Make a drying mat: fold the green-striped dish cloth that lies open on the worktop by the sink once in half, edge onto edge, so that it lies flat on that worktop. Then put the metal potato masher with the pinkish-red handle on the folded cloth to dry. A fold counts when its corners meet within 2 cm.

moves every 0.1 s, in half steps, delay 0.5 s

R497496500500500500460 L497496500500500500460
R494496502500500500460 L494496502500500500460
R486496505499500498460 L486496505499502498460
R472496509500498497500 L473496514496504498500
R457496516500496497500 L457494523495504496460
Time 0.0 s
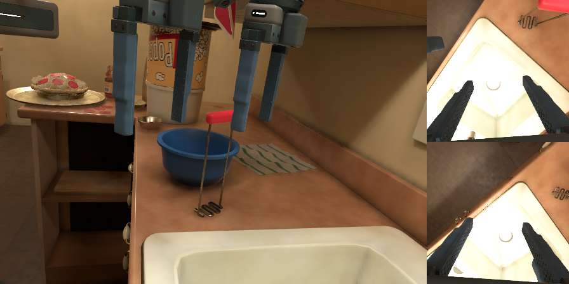C519 R487525333500600500553500585080e462462340 L516525350499600500553500585080e496462364

R441496525499494496460 L445494537494506495469
R427496536499492493470 L435494550491508495500
R414496552499488493500 L428494571489508493500
R407496569499484493500 L427492589487506490500
R409494585498480491500 L436492607486502488500
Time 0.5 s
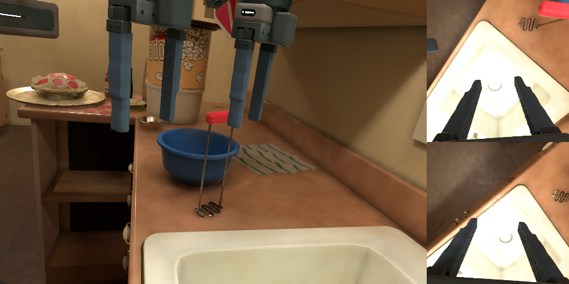C519 R483525334501600500552499585059e458462341 L513525352500600498555501584046e493462366

R417494595500476490500 L451490619486498488500
R427494602500474490500 L468490626489494489500
R436496607500472490500 L481490629490490487500
R445496608501470492500 L490488631492488486500
R450494609501468492500 L494488633493484485500
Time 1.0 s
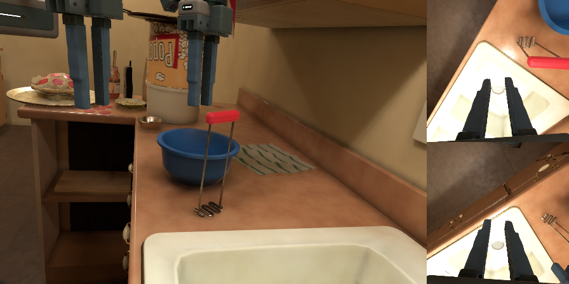C519 R462524348507600500542497591022e435462352 L495524370507599488560505580022e472462386

R456494607501470492500 L500488634495482486500
R459496607501470494500 L503488634497480487500
R461496606502470493500 L504488636499478486500
R462494605502468493500 L503488634500478487500
R461494603504470495500 L501488636500478490500
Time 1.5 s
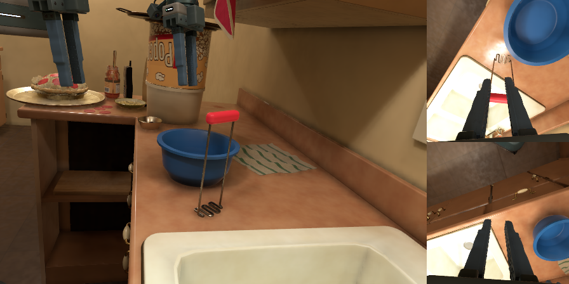C519 R444524376516599502517495598022e410462374 L490522405520596479554507584022e454462421

R462494601504470495500 L498488635501476489500
R464496594504472495500 L495490630501476489500
R465496585502474496500 L492490620503478490500
R468496576502478496500 L490490604504480492500
R471494563503480498500 L489490590504484492500
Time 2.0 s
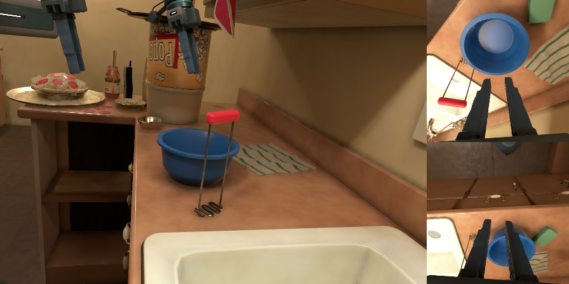C519 R434523406521597508488495599022e397462393 L491519441535592481538505592022e445462450

R475496550503484498500 L489492574504486495500
R481496540502488499500 L491494557503488498500
R486496528502492499500 L492496539502492499500
R489496516502494499500 L494496525502496499500
R492498506 L496496511502498499500
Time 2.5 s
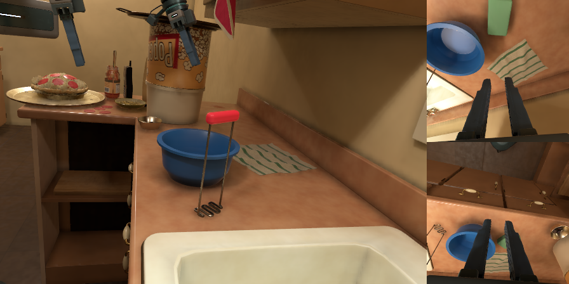C519 R425522429523596514465495593022e388462409 L490517473547588489519502598022e437462471

L497496502
hold
hold
R499498498
hold
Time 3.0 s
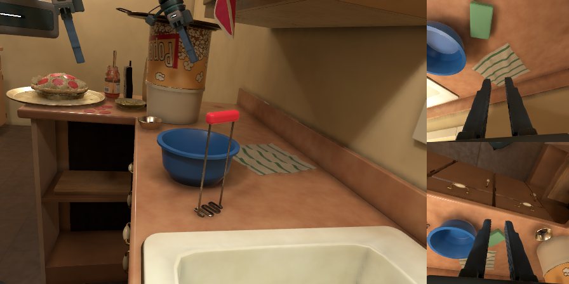C519 R422522438523596517456494590022e385461415 L488516486549587494512500599022e435461480

hold
R498498497 L496498495
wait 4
R497504500e500506500 L499502498e497506500
R497514500e500518500 L499514498e497518500
R499526498e500528500 L497526500e497528500
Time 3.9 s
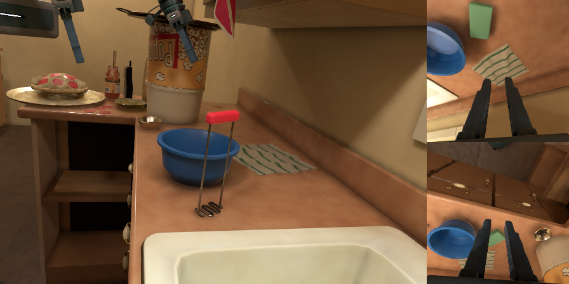C519 R422522438523596517456494590022e385462415 L488516486549587494512500599022e434462480

R498536497e502538499 L497534500e499538498
R498546497e503542500 L499544498e502542499
R499554498e505544504 L499552498e507544499
R499556498e506544505 L499554498e507544499
R499556498e504544502 L498552497e504544499
R497554500e501544502 L498550497e500544500
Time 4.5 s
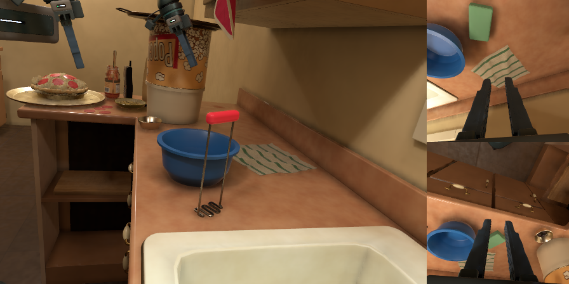C519 R422526438523596517456494590022e385465415 L488520486549587494512500599022e434465480

R497552500e500544500 L499548498e500544500
R499554498e501544502 L499550498e500544500
R499554498e503544500 L499550498e500544500
R499554498e500544500 L499550498e500544500
R498552497e500544500 L497548500e499544498
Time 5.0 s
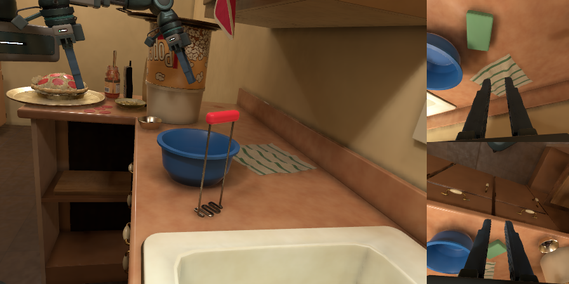C519 R422539438521596516456494590022e386477415 L488533486548588494512500599022e435477480

R498554497e500544500 L497550500e500544500
R497554500e501544502 L498550497e502544499
R497554500e501544502 L499550498e502544499
R499552498e501544502 L499548498e500544500
R499552498e502544499 L499548498e500544500
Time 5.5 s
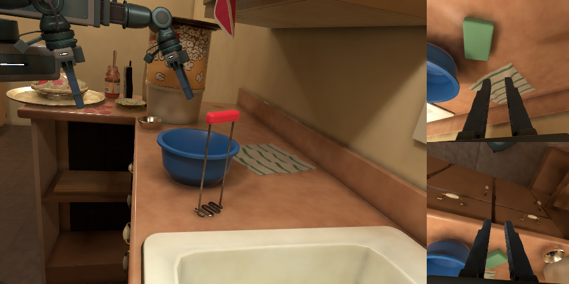C519 R422550438521596516456494590022e386489416 L488545486548588494512500599022e435489480

R499554498e503544500 L499550498e500544500
R499550498e500544500 L497546500e497544500
R499542498e496544498 L497538500e492544499
R499530498e495534496 L498526497e492534499
R499514498e499518498 L498512497e497518500
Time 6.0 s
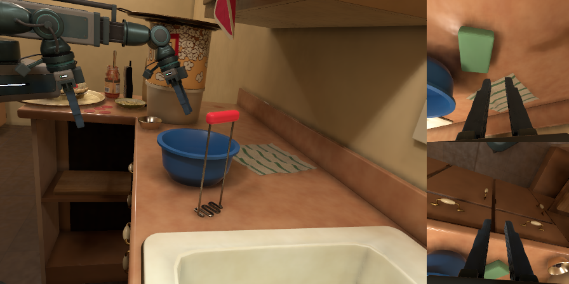C519 R421564438522596517456494590022e385502415 L488558486548588494512500599022e435502480

hold
R497498500
hold
hold
hold
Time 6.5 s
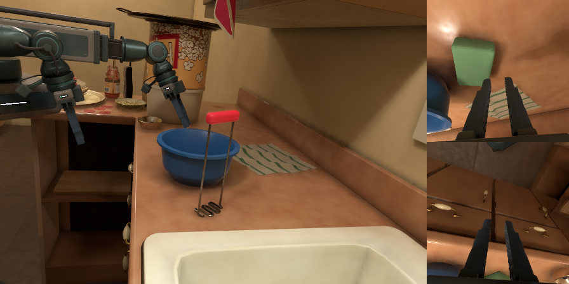C519 R422574438523596517456494590022e385514415 L488568486550587494512500599022e434514480

R510498503 L508498504500498500500
R522498508502498499500 L519498508
R540496519502496496500 L534498514
R557496532501496494500 L547498522
R580494544502496493500 L565498528
R598492555504494492500 L580498534
R609492560504494492500 L588496538
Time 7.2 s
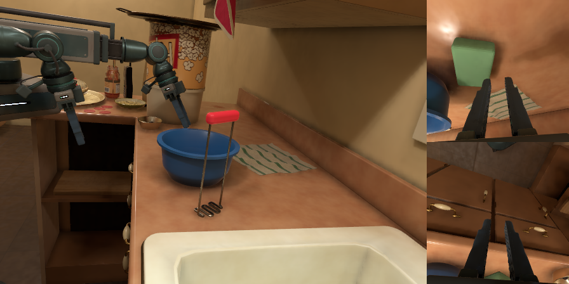C519 R422574438523596517456494590022e386514415 L489569486549587494511500599022e435514480

R613492564503494490500 L591496539
R614490566503494490500 L591496539
R614490566503494490500 L591496539
R614490566503494490500 L589496540
R613490567504494492500 L588496538
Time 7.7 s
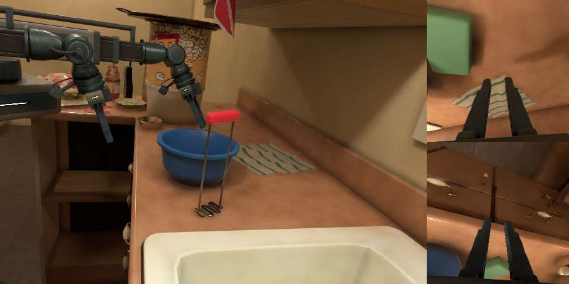C519 R441573448526594520452495588022e401514424 L504569493549587494511500599022e450514487

R613490567504494492500 L588494538
R614488566504494492500 L587494537
R613488567503494490500 L585494538
R609488565503494490500 L584494536
R598490561504494492500 L576494532
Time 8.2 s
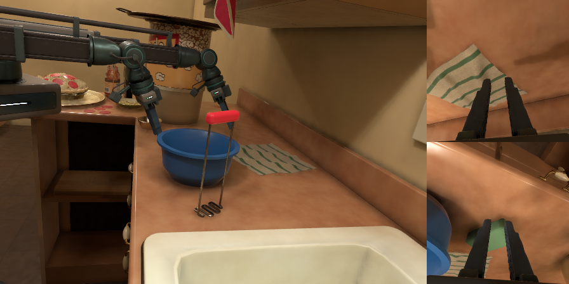C519 R472572466532592523447497585022e429514439 L529569503549587494511500599022e475514498

R586490552504496495500 L565494528
R570490542502498496500 L550494522
R554490534501498494500 L539492518
R533490523 L524492512
R518492514 L513492507
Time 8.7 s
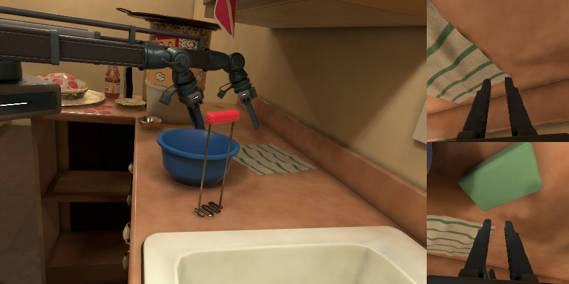C519 R503570484537589527442499582022e457514455 L553569514549587494511500599022e499514508

L504492502
R500494500
hold
hold
hold
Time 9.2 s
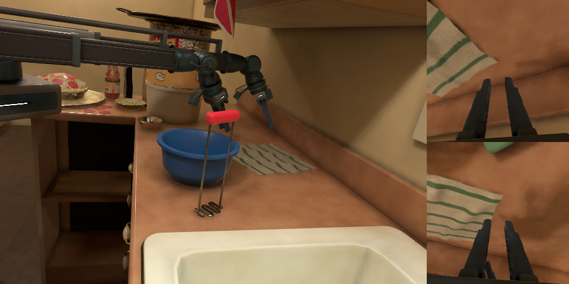C519 R522569495540587530440500580022e474514464 L567569519549587494511500599022e512514514

hold
R497498500 L497498500
R497512500e503518500 L497512500e501518502
R497530500e504534502 L497530500e503534500
R498544501e505544504 L499542498e504544502
R498546501e505546504 L499544498e504546502
R497540500e502544499 L497538500e501544502
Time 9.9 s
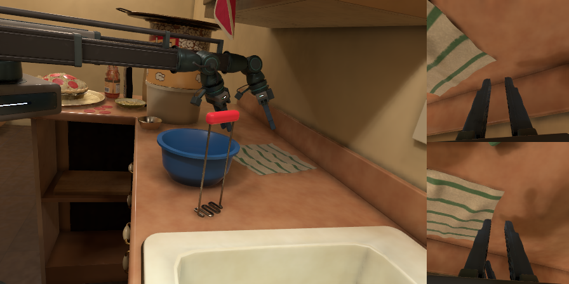C519 R523569496540587530440500580022e475514465 L568569520550587494511500599022e513514514

R496526498e499532498 L497524500e498532501
Re502514499 L497506500e500514503
hold
hold
hold
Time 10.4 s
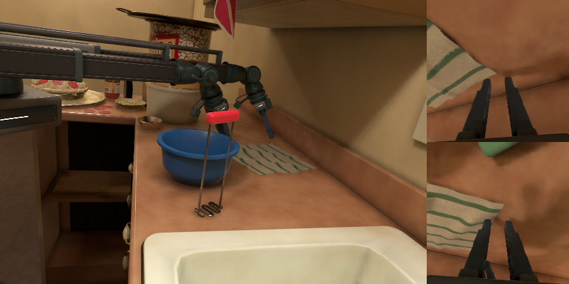C519 R523578496539587530440500580022e475523465 L568578520549587494511500599022e513523514

hold
L498496497
R497498502 L498496491501502502500
R497498502498502501500 L499498488
R496500501498502504500 L498498491501502504500
R497502500496500505500 L499500496501502507500
R497504500495500506500 L499502498501500507500
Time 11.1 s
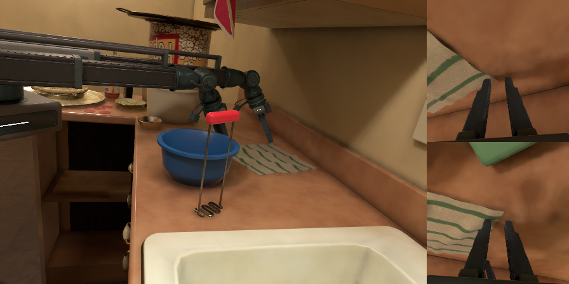C519 R523582496540587530440500580022e475527465 L568582520549587494511500599022e513527514

R497504500495500506500 L499504498501500507500
R497504500495500506500 L497502500502500509500
R499502498495500506500 L497502500502500509500
R500494500503500498500 L500494500500500497500
hold
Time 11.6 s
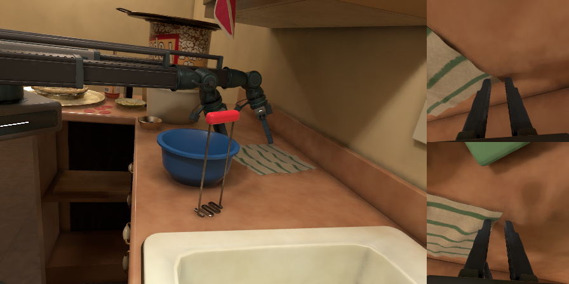C519 R522583496538588528441500580022e476527467 L568583518546588494512500599022e515527513

hold
R497496500
hold
hold
R497498500498500501500
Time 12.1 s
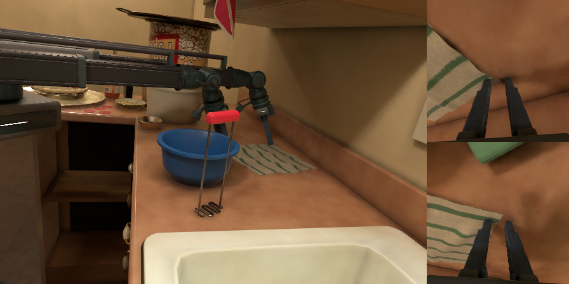C519 R522584496535590526441500580022e478527468 L568584518543590495512500599022e518527512

hold
R499500498497502502500
R499496498500500500500
R497496500
R499496498500500500500
hold
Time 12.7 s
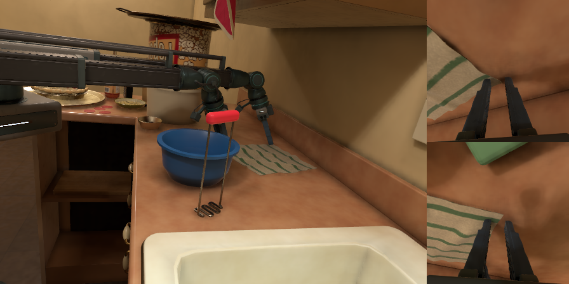C519 R522584496535590526441500580022e478527468 L568584518544590495512500599022e517527512

hold
hold
R499498498500500503493 L498496497498498501493
R501498494500498503500 L498498494500498503500
R504498492 L498498491
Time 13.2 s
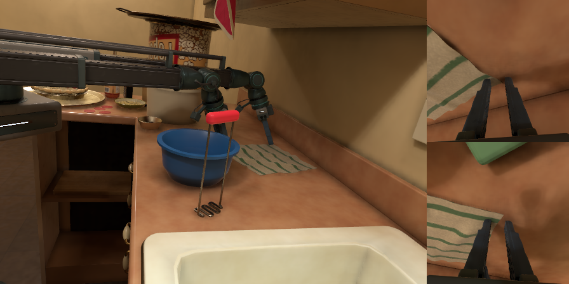C519 R522584496535590526441500580022e478527468 L568584518544590495512500599022e517527512

R505498491 L497498490
R504498492500500500500 L498498494500500500494
R500498497500500500494
L500496500500500500497
R498498501500500500497
L498496501500500500497
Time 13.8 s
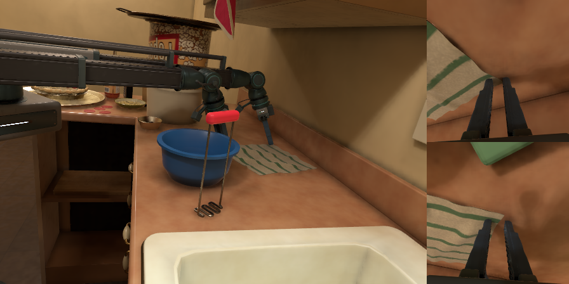C519 R523584495534590525440500580015e479527468 L568584517543590495511500599015e518527511

R500498500500500500497
L498496501500500500522
L498492501501498494500
R500498500500500500504 L500488500500498490500
L506488505
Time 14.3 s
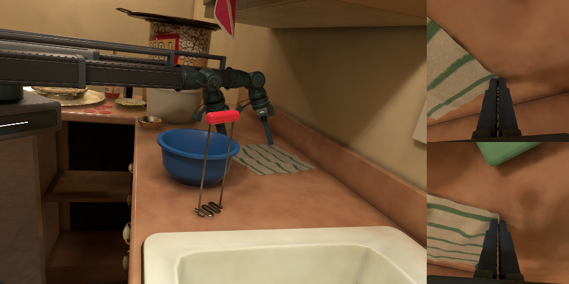C519 R523584495535590526440500580002e479527467 L568584516543590495511500599000e517527511

L514492512499500496500
L514498512501500502500
L509502508502500506500
L504504502501500507500
L500504500501500507500
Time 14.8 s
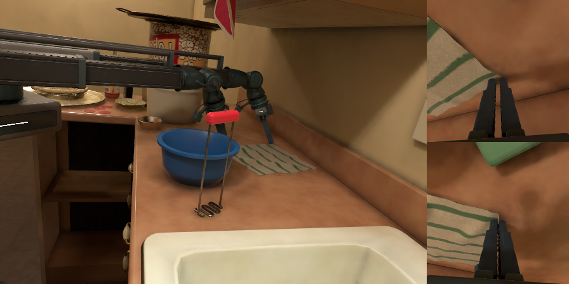C519 R523584495535590526440500580002e479527467 L568583516546588495511500599013e515527511

hold
hold
hold
L499498498500500503493
L498498497500502503500
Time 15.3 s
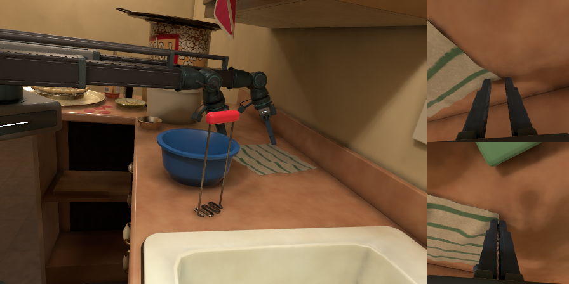C519 R523584495535590526440500580002e479527467 L571584519544590495511500599022e519527513

L497498492
L497498490
hold
L499498498501500502494
hold
L498498501501500502497
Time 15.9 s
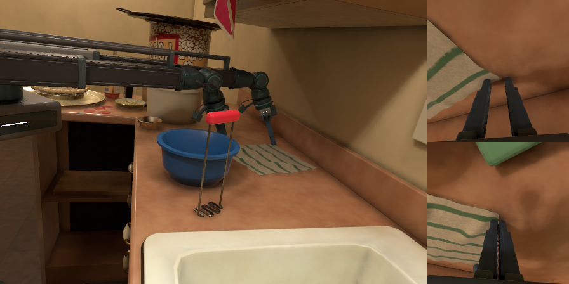C519 R523584495534590526440500580002e479527467 L571584519542591495511500599022e521527513

hold
L498498501503500500497
hold
L500498500
L500498500500500500500
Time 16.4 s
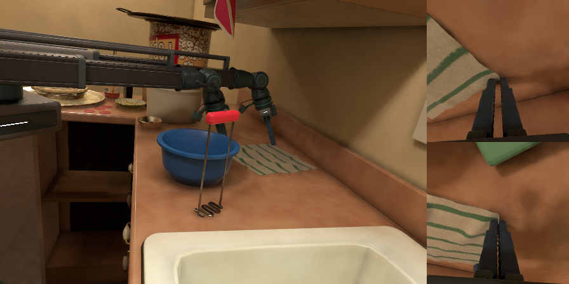C519 R523584495534590526440500580002e479527467 L570584517542591495511501599008e521527512

R500494497503500498500 L500496500500500497500
R502490496506500495500 L502490499501500494504
R504482492511502491500 L502482493502500486500
R503472488516508485500 L504470489503498478500
R505462481524514482500 L505460481505498471500
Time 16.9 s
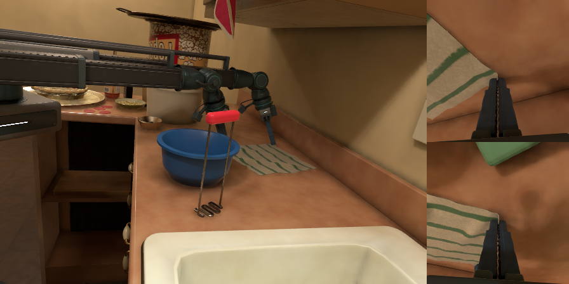C519 R523584495534590525440500580002e479527467 L570584517542591495511500599002e521527511

R508454478532518483500 L507452477506498465500
R514450472540522489500 L512448473506496465500
R514448469545526496500 L512446470504492466500
R516454468548528506500 L514452469499488473500
R514460469549526515500 L514458469494486476500
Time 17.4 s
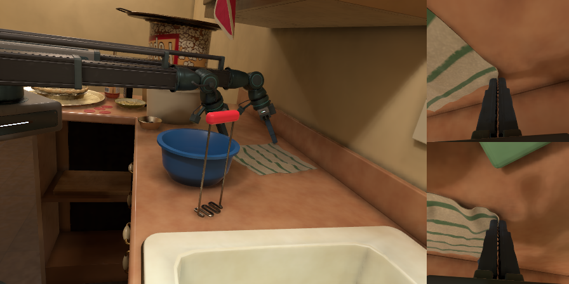C519 R524580493543584533443497582002e476527462 L571581516553585497510497599002e516527510

R516466468550524522500 L515464471487484480500
R516470468546520527500 L516468468479480483500
R516474465544514531500 L516472465471476485500
R518476461541508534500 L516474462462472487500
R518480458534500534500 L518480461456470489500
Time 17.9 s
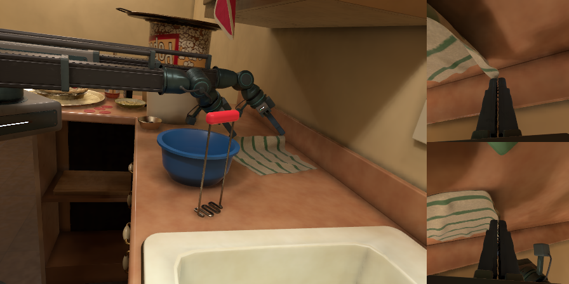C519 R528569485555567550463465586002e470527446 L575569508574567504501493600001e505527499

R520484457529494534500 L519486460454468490500
R524492453519492531500 L522492453455466494500
R525502448510490530500 L524500449462466499500
R526512445500492526500 L525510448475468507500
R526520445491498517500 L525520448490472513500
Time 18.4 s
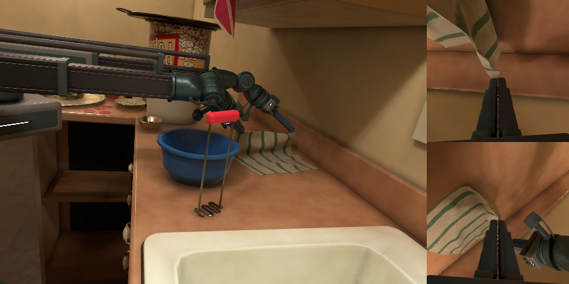C519 R534563475546557568491427567002e478527428 L580563499582557505480520596001e504527490

R522526453483502508500 L522526453503476520500
R519528460478506502500 L518528461511482524500
R516528468476508496500 L516528468516486528500
R512526470475506494500 L512526473518490529500
R509524475474506492500 L509524475516494531500
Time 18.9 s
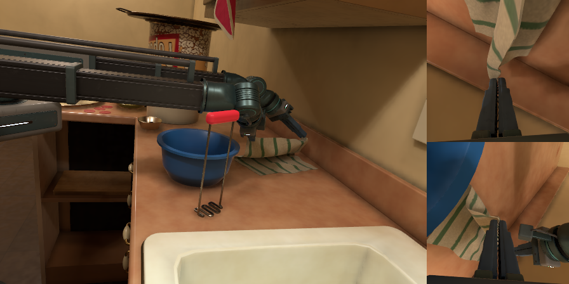C519 R541564462526559577508419559002e498527411 L587565486579560512453548574001e511527477

R508522478474504492500 L507522479513496530500
R507520482474502492500 L505518484511498527500
R506520485477500493500 L505518486507500525500
R504516489478498494500 L503516488503500523500
R503512490479498496500 L504512489502500522500
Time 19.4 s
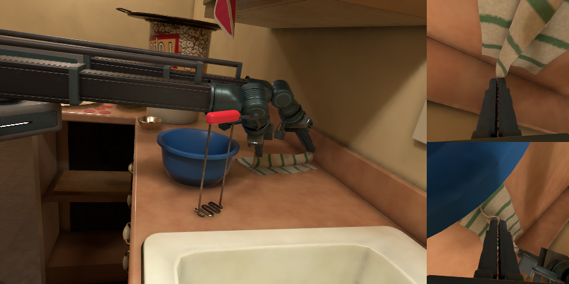C519 R546573452530572563510432573002e502527409 L592574477561573530434525571001e527527458

R501508492483498498500 L501508492501500517500
R499506493487498500500 L501504494500500513500
R499504496492498499500 L499502496499498508500
R499500496494498499500
hold
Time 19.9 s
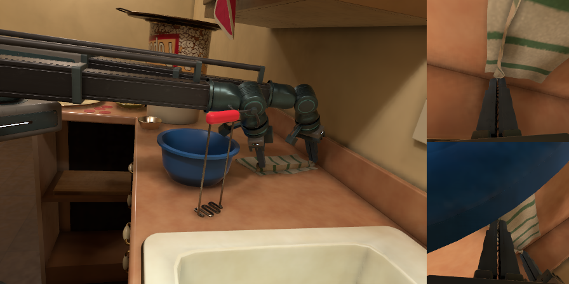C519 R548579448535581547507448585002e501527414 L594580473543583536430505572001e541527450

L497494500
hold
hold
hold
hold
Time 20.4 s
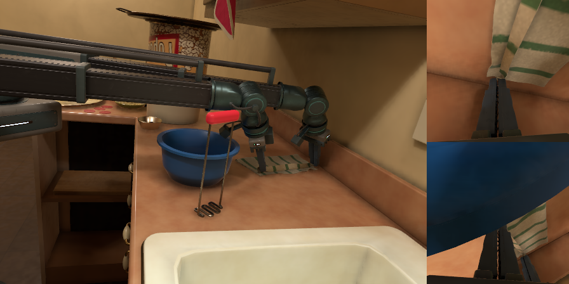C519 R549581447535586538505457590002e502527418 L594582471534587537430497571001e548527449

L498494501
L497494502
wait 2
R496490498502502496500 L502488496506508501500
R495486494505504494500 L505484494511516501500
R493486491506502495500 L507484492514520505500
R494490489 L507488492512522506500
R497496492 L507494492509520508500
R498500497497500502500 L502498493505516509500
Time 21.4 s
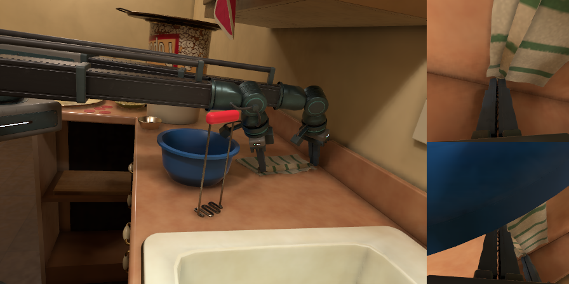C519 R549581447535586538505457590002e502527418 L594582472534587536430497571001e548527450

R500502500494498502500 L499502496499508508500
R504502502492498503500 L496502498495502506500
L496498498
hold
R497496500
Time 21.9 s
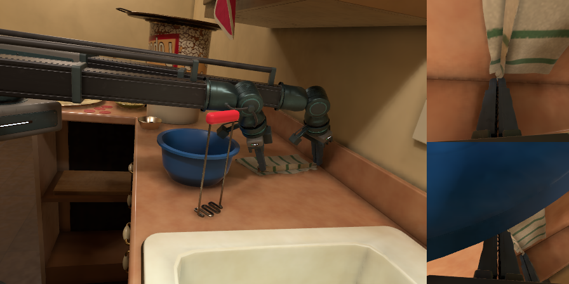C519 R548580445538583541505454589002e499527415 L597581470537585539443487581001e548527447

hold
hold
hold
hold
hold
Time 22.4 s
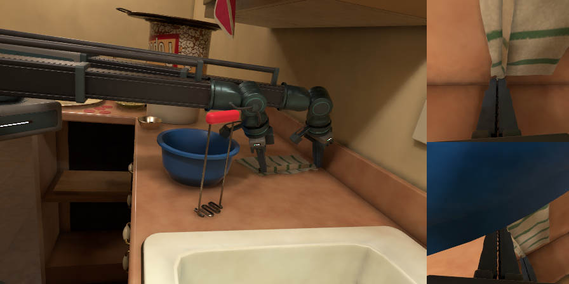C519 R549581445535586538505458591002e501527417 L597582469534587536447486584001e550527448

hold
R496494495502500499500 L500492497502502499500
R495492491503500498500 L504490495503504498500
R497494490502500499500 L504494492503504500500
R498498491498500501500 L501498492500502503500
R499500496497500502500 L501498494498502504500
R499498498496500501500 L499496498
R497498500 L497494500498502501500
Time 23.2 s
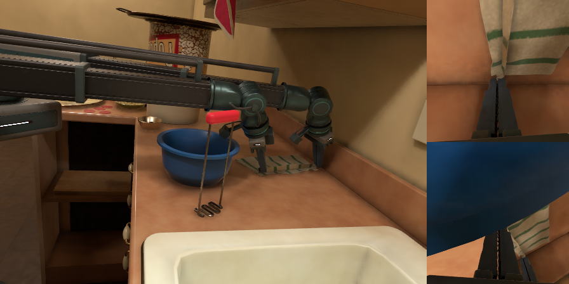C519 R549581445536585538505458590002e501527417 L597582469535586536448485584001e550527447

hold
R497496500500500500500 L497494500
hold
hold
hold
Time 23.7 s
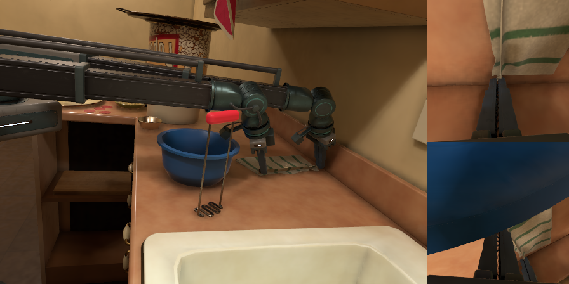C519 R549582443535586537506459591002e501527416 L598582468533587536450484585001e552527447

R497494500500500500512 L497494500500500500513
hold
hold
hold
hold
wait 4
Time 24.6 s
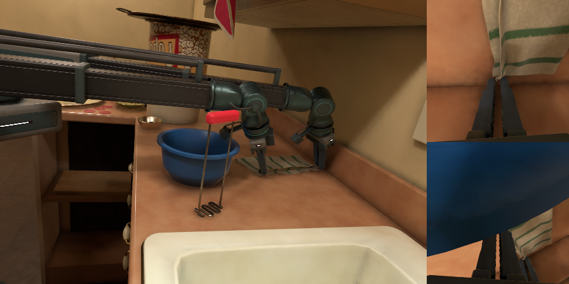C519 R549582443535586536506459591011e501527416 L598583468533588535450485586014e551527447

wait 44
L499492498
R497484500e503490500 L499482498e503490500
R497468500e503474500 L497468500e503474500
R497456500e503462500 L496456501e503462500
R497458500e503464500 L497456500e503464500
R497470500e503476500 L499468498e503476500
hold
L497494500
hold
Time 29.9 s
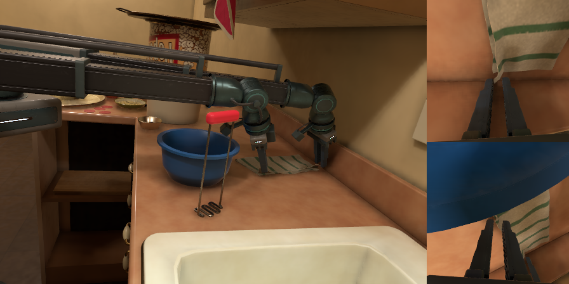C519 R549578443535586536506459591014e501525416 L598579468533588535450485586014e552525447

hold
R498490501504502499540 L494492505
R498484504509506495540 L490494513500498500500
R496472511518510491540 L480494526500496500500
R491458515529516488540 L470492536500496500500
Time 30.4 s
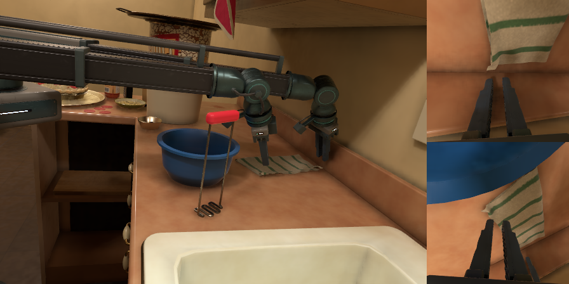C519 R549574444535586536506460591014e502519416 L598575468533588535450485586014e552519447

R483442513540522487540 L460492549500494500500
R473426511551526488532 L450492556500492500500
R452410500561530491500 L438494563500492500500
R435400485568532493500 L427494566500490500500
R417398465569530497500 L423492560500490500500
R409404451568528503500 L424494552500492500500
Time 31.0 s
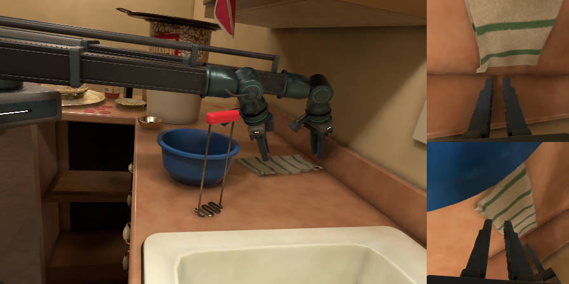C519 R549569446542579544510447585026e496519414 L594575473533587536449485584014e548519451

R403416441563524509500 L427494544500494500500
R400426433560520512500 L429494539500494500500
R398438424556516517500 L430494531500494500500
R401450418556512523500 L430494527500494500500
R406464408553512530500 L429496522500494500500
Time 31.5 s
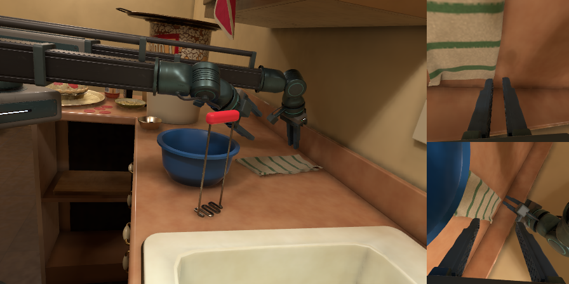C519 R535548443562544564523411539058e470519400 L578575490530587538442485580014e534519464

R410476403550510535500 L426496519
R419486396550508542500 L424496516500496500500
R434492389552508548500 L424496513500496500500
R460496389552506551500 L428496508501496502500
R485498395549504550500 L432496504
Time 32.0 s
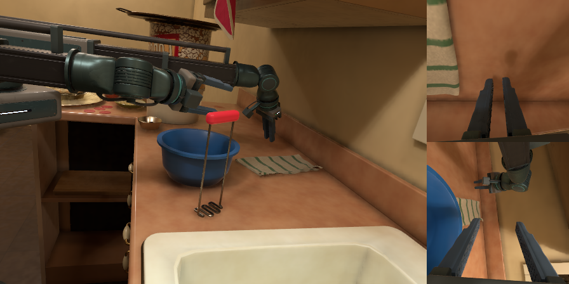C519 R511532427571519568537408488058e439519381 L561574499528587540438485577014e517519472

R510498409544502547500 L441496503500498500500
R526498426538500539500 L451496502
R533496444529498531500 L464496500500498500500
R531498458521498524500 L474496500
R523498474514498515500 L483496498
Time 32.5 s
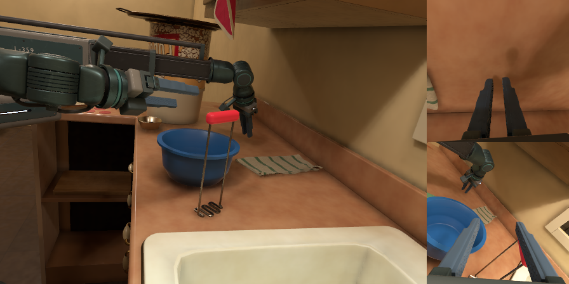C519 R491528399571513569563444446058e421519358 L541574504527587541435485575014e499519475

R515496486506498508500 L489496499
R505496494502500503500
hold
hold
hold
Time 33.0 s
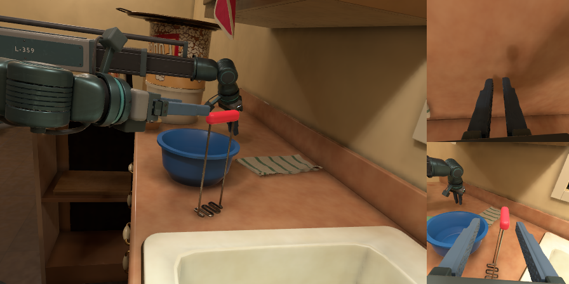C519 R496528379566513574575492434058e431519340 L529574505526587541434485573014e488519474

hold
hold
R496496501 L496496501
R494496502
hold
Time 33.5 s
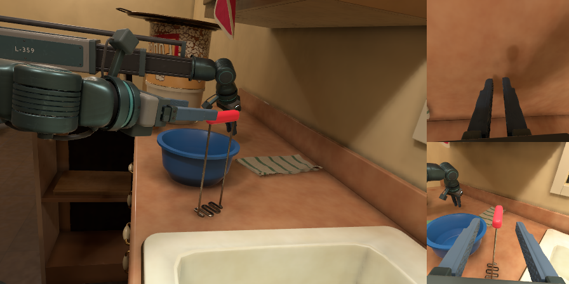C519 R499528376565513575575500434058e434519337 L527574504525587541434484573014e487519474

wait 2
R507500509498502501500
R519504521497504502500
R533510536495506504500
R540512542495508506500
R542514548495506506500
R541514547494504505500
R536512540494502505500
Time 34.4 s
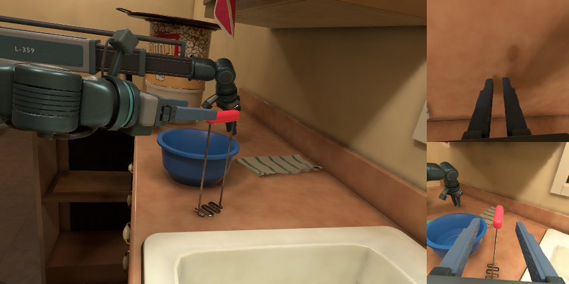C519 R499528376565513574575500434058e434519339 L527574505525587541434485573014e486519474

R529510534495500504500
R519506521497500502500
R510502513
R502500506
R498498501500500500500
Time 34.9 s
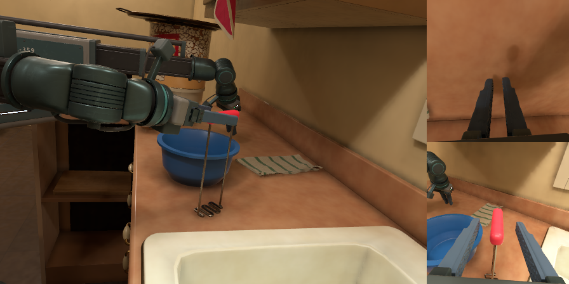C519 R510532388568520570572500430058e443519350 L527574505525587541434485573014e486519474

hold
hold
hold
hold
R496496498
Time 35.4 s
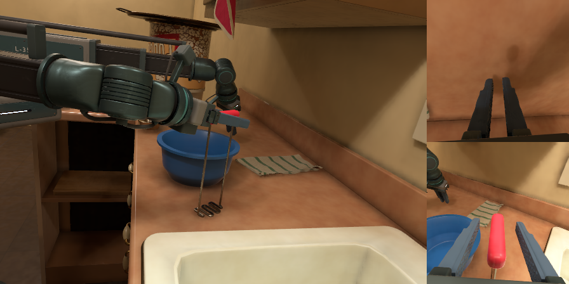C519 R516534394568524569571500430058e448519355 L527574505525587541434485573014e486519474

hold
hold
hold
R496496498500500500460
R496496498500500500460
R497496500500500500460
hold
R497496500500500500460
R496496498500500500463
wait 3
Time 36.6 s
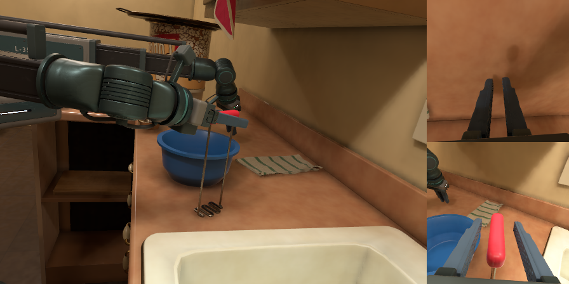C519 R516534394568524569571500430052e448519355 L527574505525587541434485573014e486519474

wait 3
R497492500502500499500
R500488503502500496500
R509480505505500494500
R519476511507502492500
R533474517508502494500
R546476523507504492500
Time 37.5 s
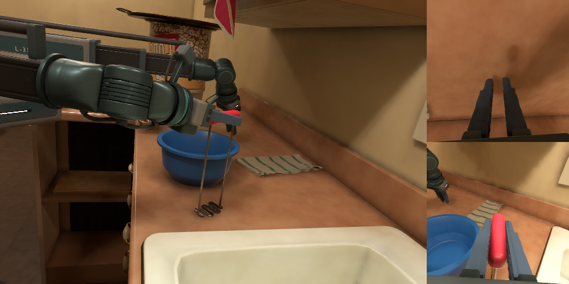C519 R516534394568524569571501430020e448519355 L527574505525587541434485573014e486519474

R559478530505506494500
R566482540506506495500
R572484550505506496500
R576486555504508495500
R575488564502508496500
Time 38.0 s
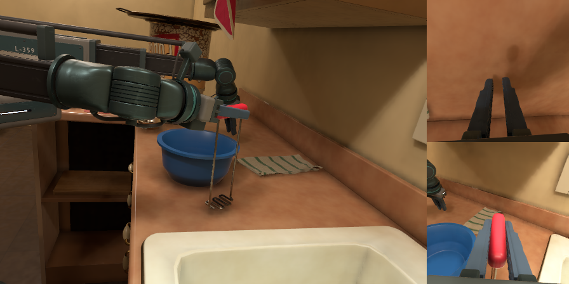C519 R521530396570517570571500429020e452519357 L527574505525587541434485573014e486519474

R571490569503508498500
R565492574502508499500
R560492577502508499500
R554494582500510497500
R546496586499510498500
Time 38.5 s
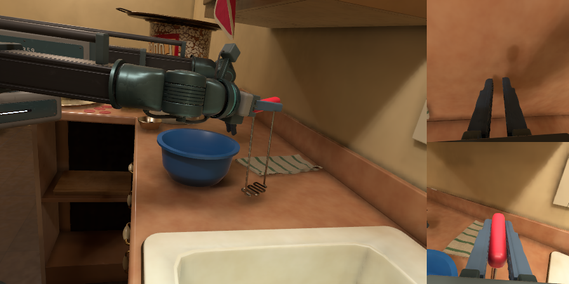C519 R538527406573512567567500426020e468519368 L527574505525587541434484573014e486519474

R539498589500508500500
R535498591501508502500
R529500589498508501500
R520502588498506501500
R514502580500506503500
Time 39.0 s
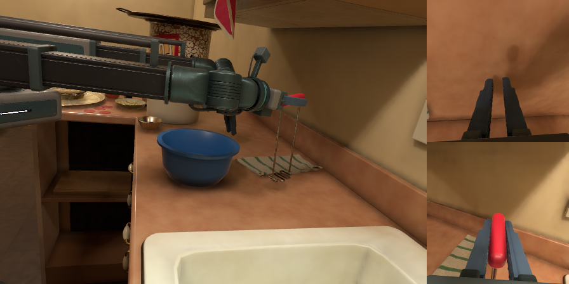C519 R559526428579510561561500421020e483519389 L527574505525587541434484573014e486519474

R508504572498506504500
R504506560497504502500
R501508550496504505500
R499512538496504505500
R498512527495502506500
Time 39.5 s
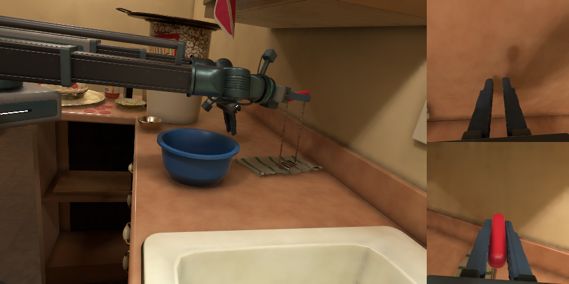C519 R568527453583511555555500417020e491519414 L527574505525587541434485573014e486519474

R497510515496500505500
R496506505498500504500
hold
hold
hold
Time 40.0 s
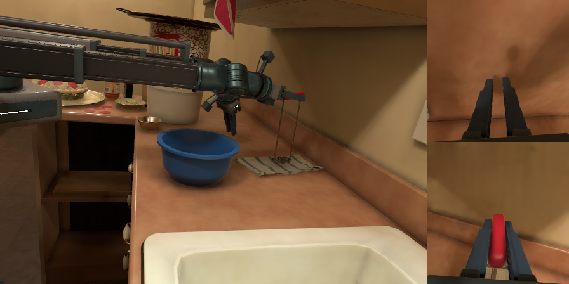C519 R570530469585516551551500414020e492519430 L527574505525587541434485573014e486519474

R499496498500500500500
R499500498498500501500
R497502500498500504500
R496502498
R496502498
R496500498498500501500
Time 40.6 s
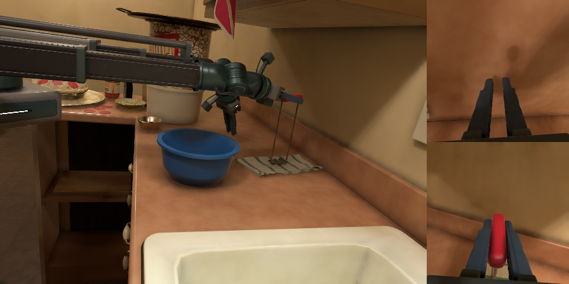C519 R570532471584520550551500414020e493519432 L527574505525587541434485573014e486519474

R497500500498500501500
R497494500500500500500
R497496500
hold
hold
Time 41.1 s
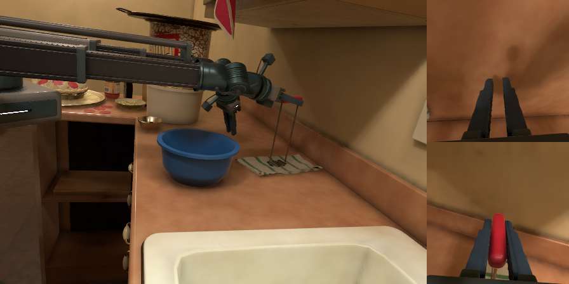C519 R570534471584522550551500414020e493519432 L527574505525587541434485573014e486519474

hold
hold
hold
hold
hold
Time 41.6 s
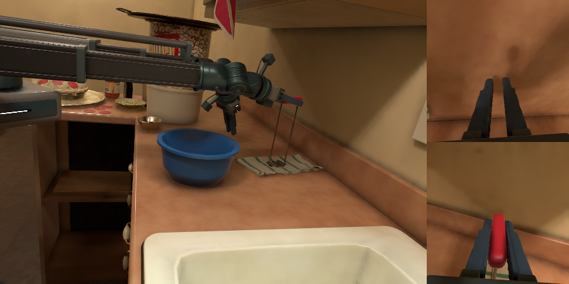C519 R570534471584523550551500414020e493519433 L527574505525587541434485573014e486519474

hold
hold
R497496500500500500538
hold
hold
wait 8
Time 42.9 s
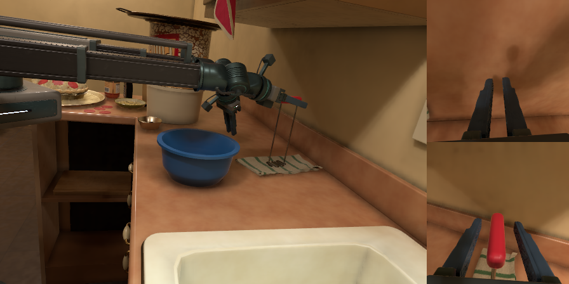C519 R570534471584523550551500414058e493519433 L527575505525587541434485573014e486519474

R492494496
R484494492
R472490484500500497500
R459488476
R448486469502500496500
R440484465502500496500
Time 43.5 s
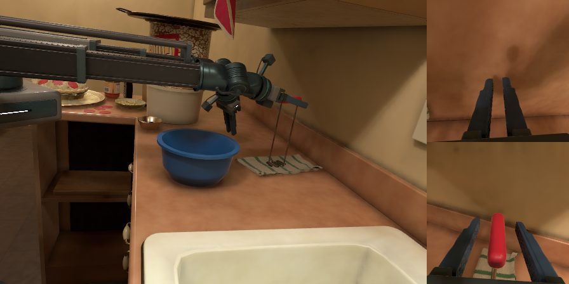C519 R570534471584523550551500414058e493519433 L527574505525587541434485573014e486519474

R439484464502500496500
R441486467502500496500
R456488476503500498500
R472490484
R485494491
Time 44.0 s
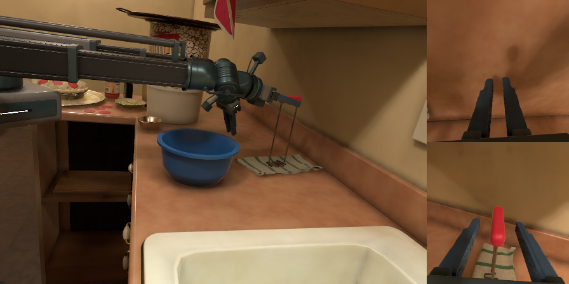C519 R562533466584521550551500414058e485519428 L527574505525587541434485573014e486519474

hold
hold
hold
hold
R478494492500500500512 L497496500500500500540
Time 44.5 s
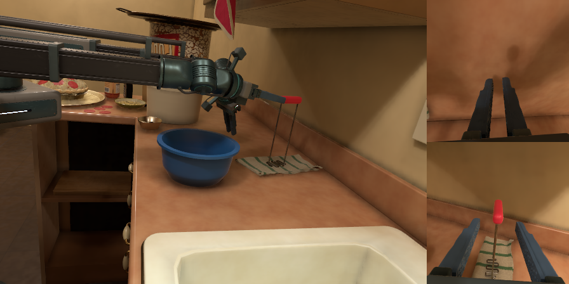C519 R550531459585518550551500414058e472519421 L527574505525587541434485573014e486519474

R458494482 L497496500500500500540
R437494471 L497494500500500500540
R427496465 L497494500500500500540
R437496471 L497494500500500500540
R457496480
R478496492
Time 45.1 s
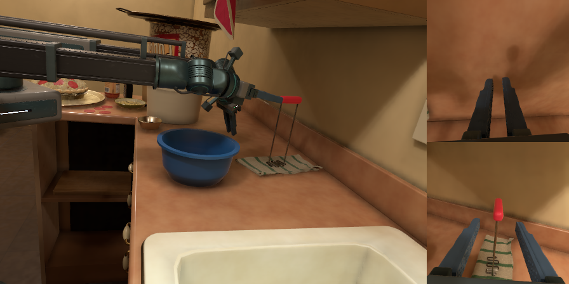C519 R547531457585517550551501414058e470519420 L527575505525587541434484573014e486519474

L499496498
hold
hold
hold
hold
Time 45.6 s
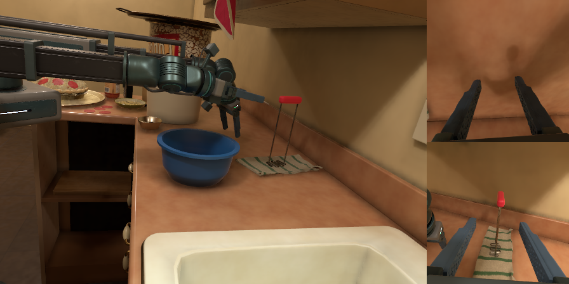C519 R533531451585518550551501414070e455519413 L527574505525587542434484573054e486519474

hold
hold
hold
hold
hold
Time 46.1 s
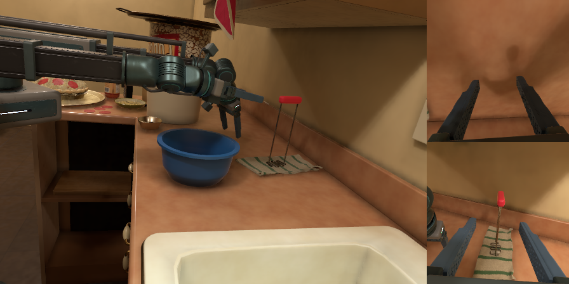C519 R532531450585518550551501414070e454519413 L527574505525587541434484573060e487519474

hold
hold
hold
hold
hold
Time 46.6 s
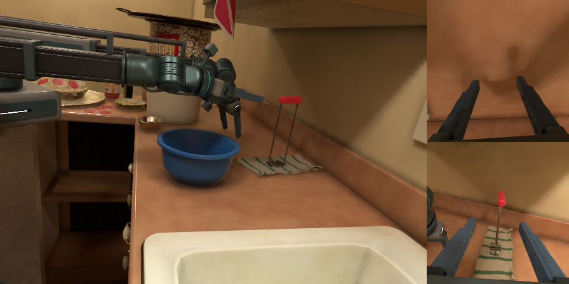C519 R532531450585518550551501414070e454519413 L527574505525587541434484573060e487519474

done
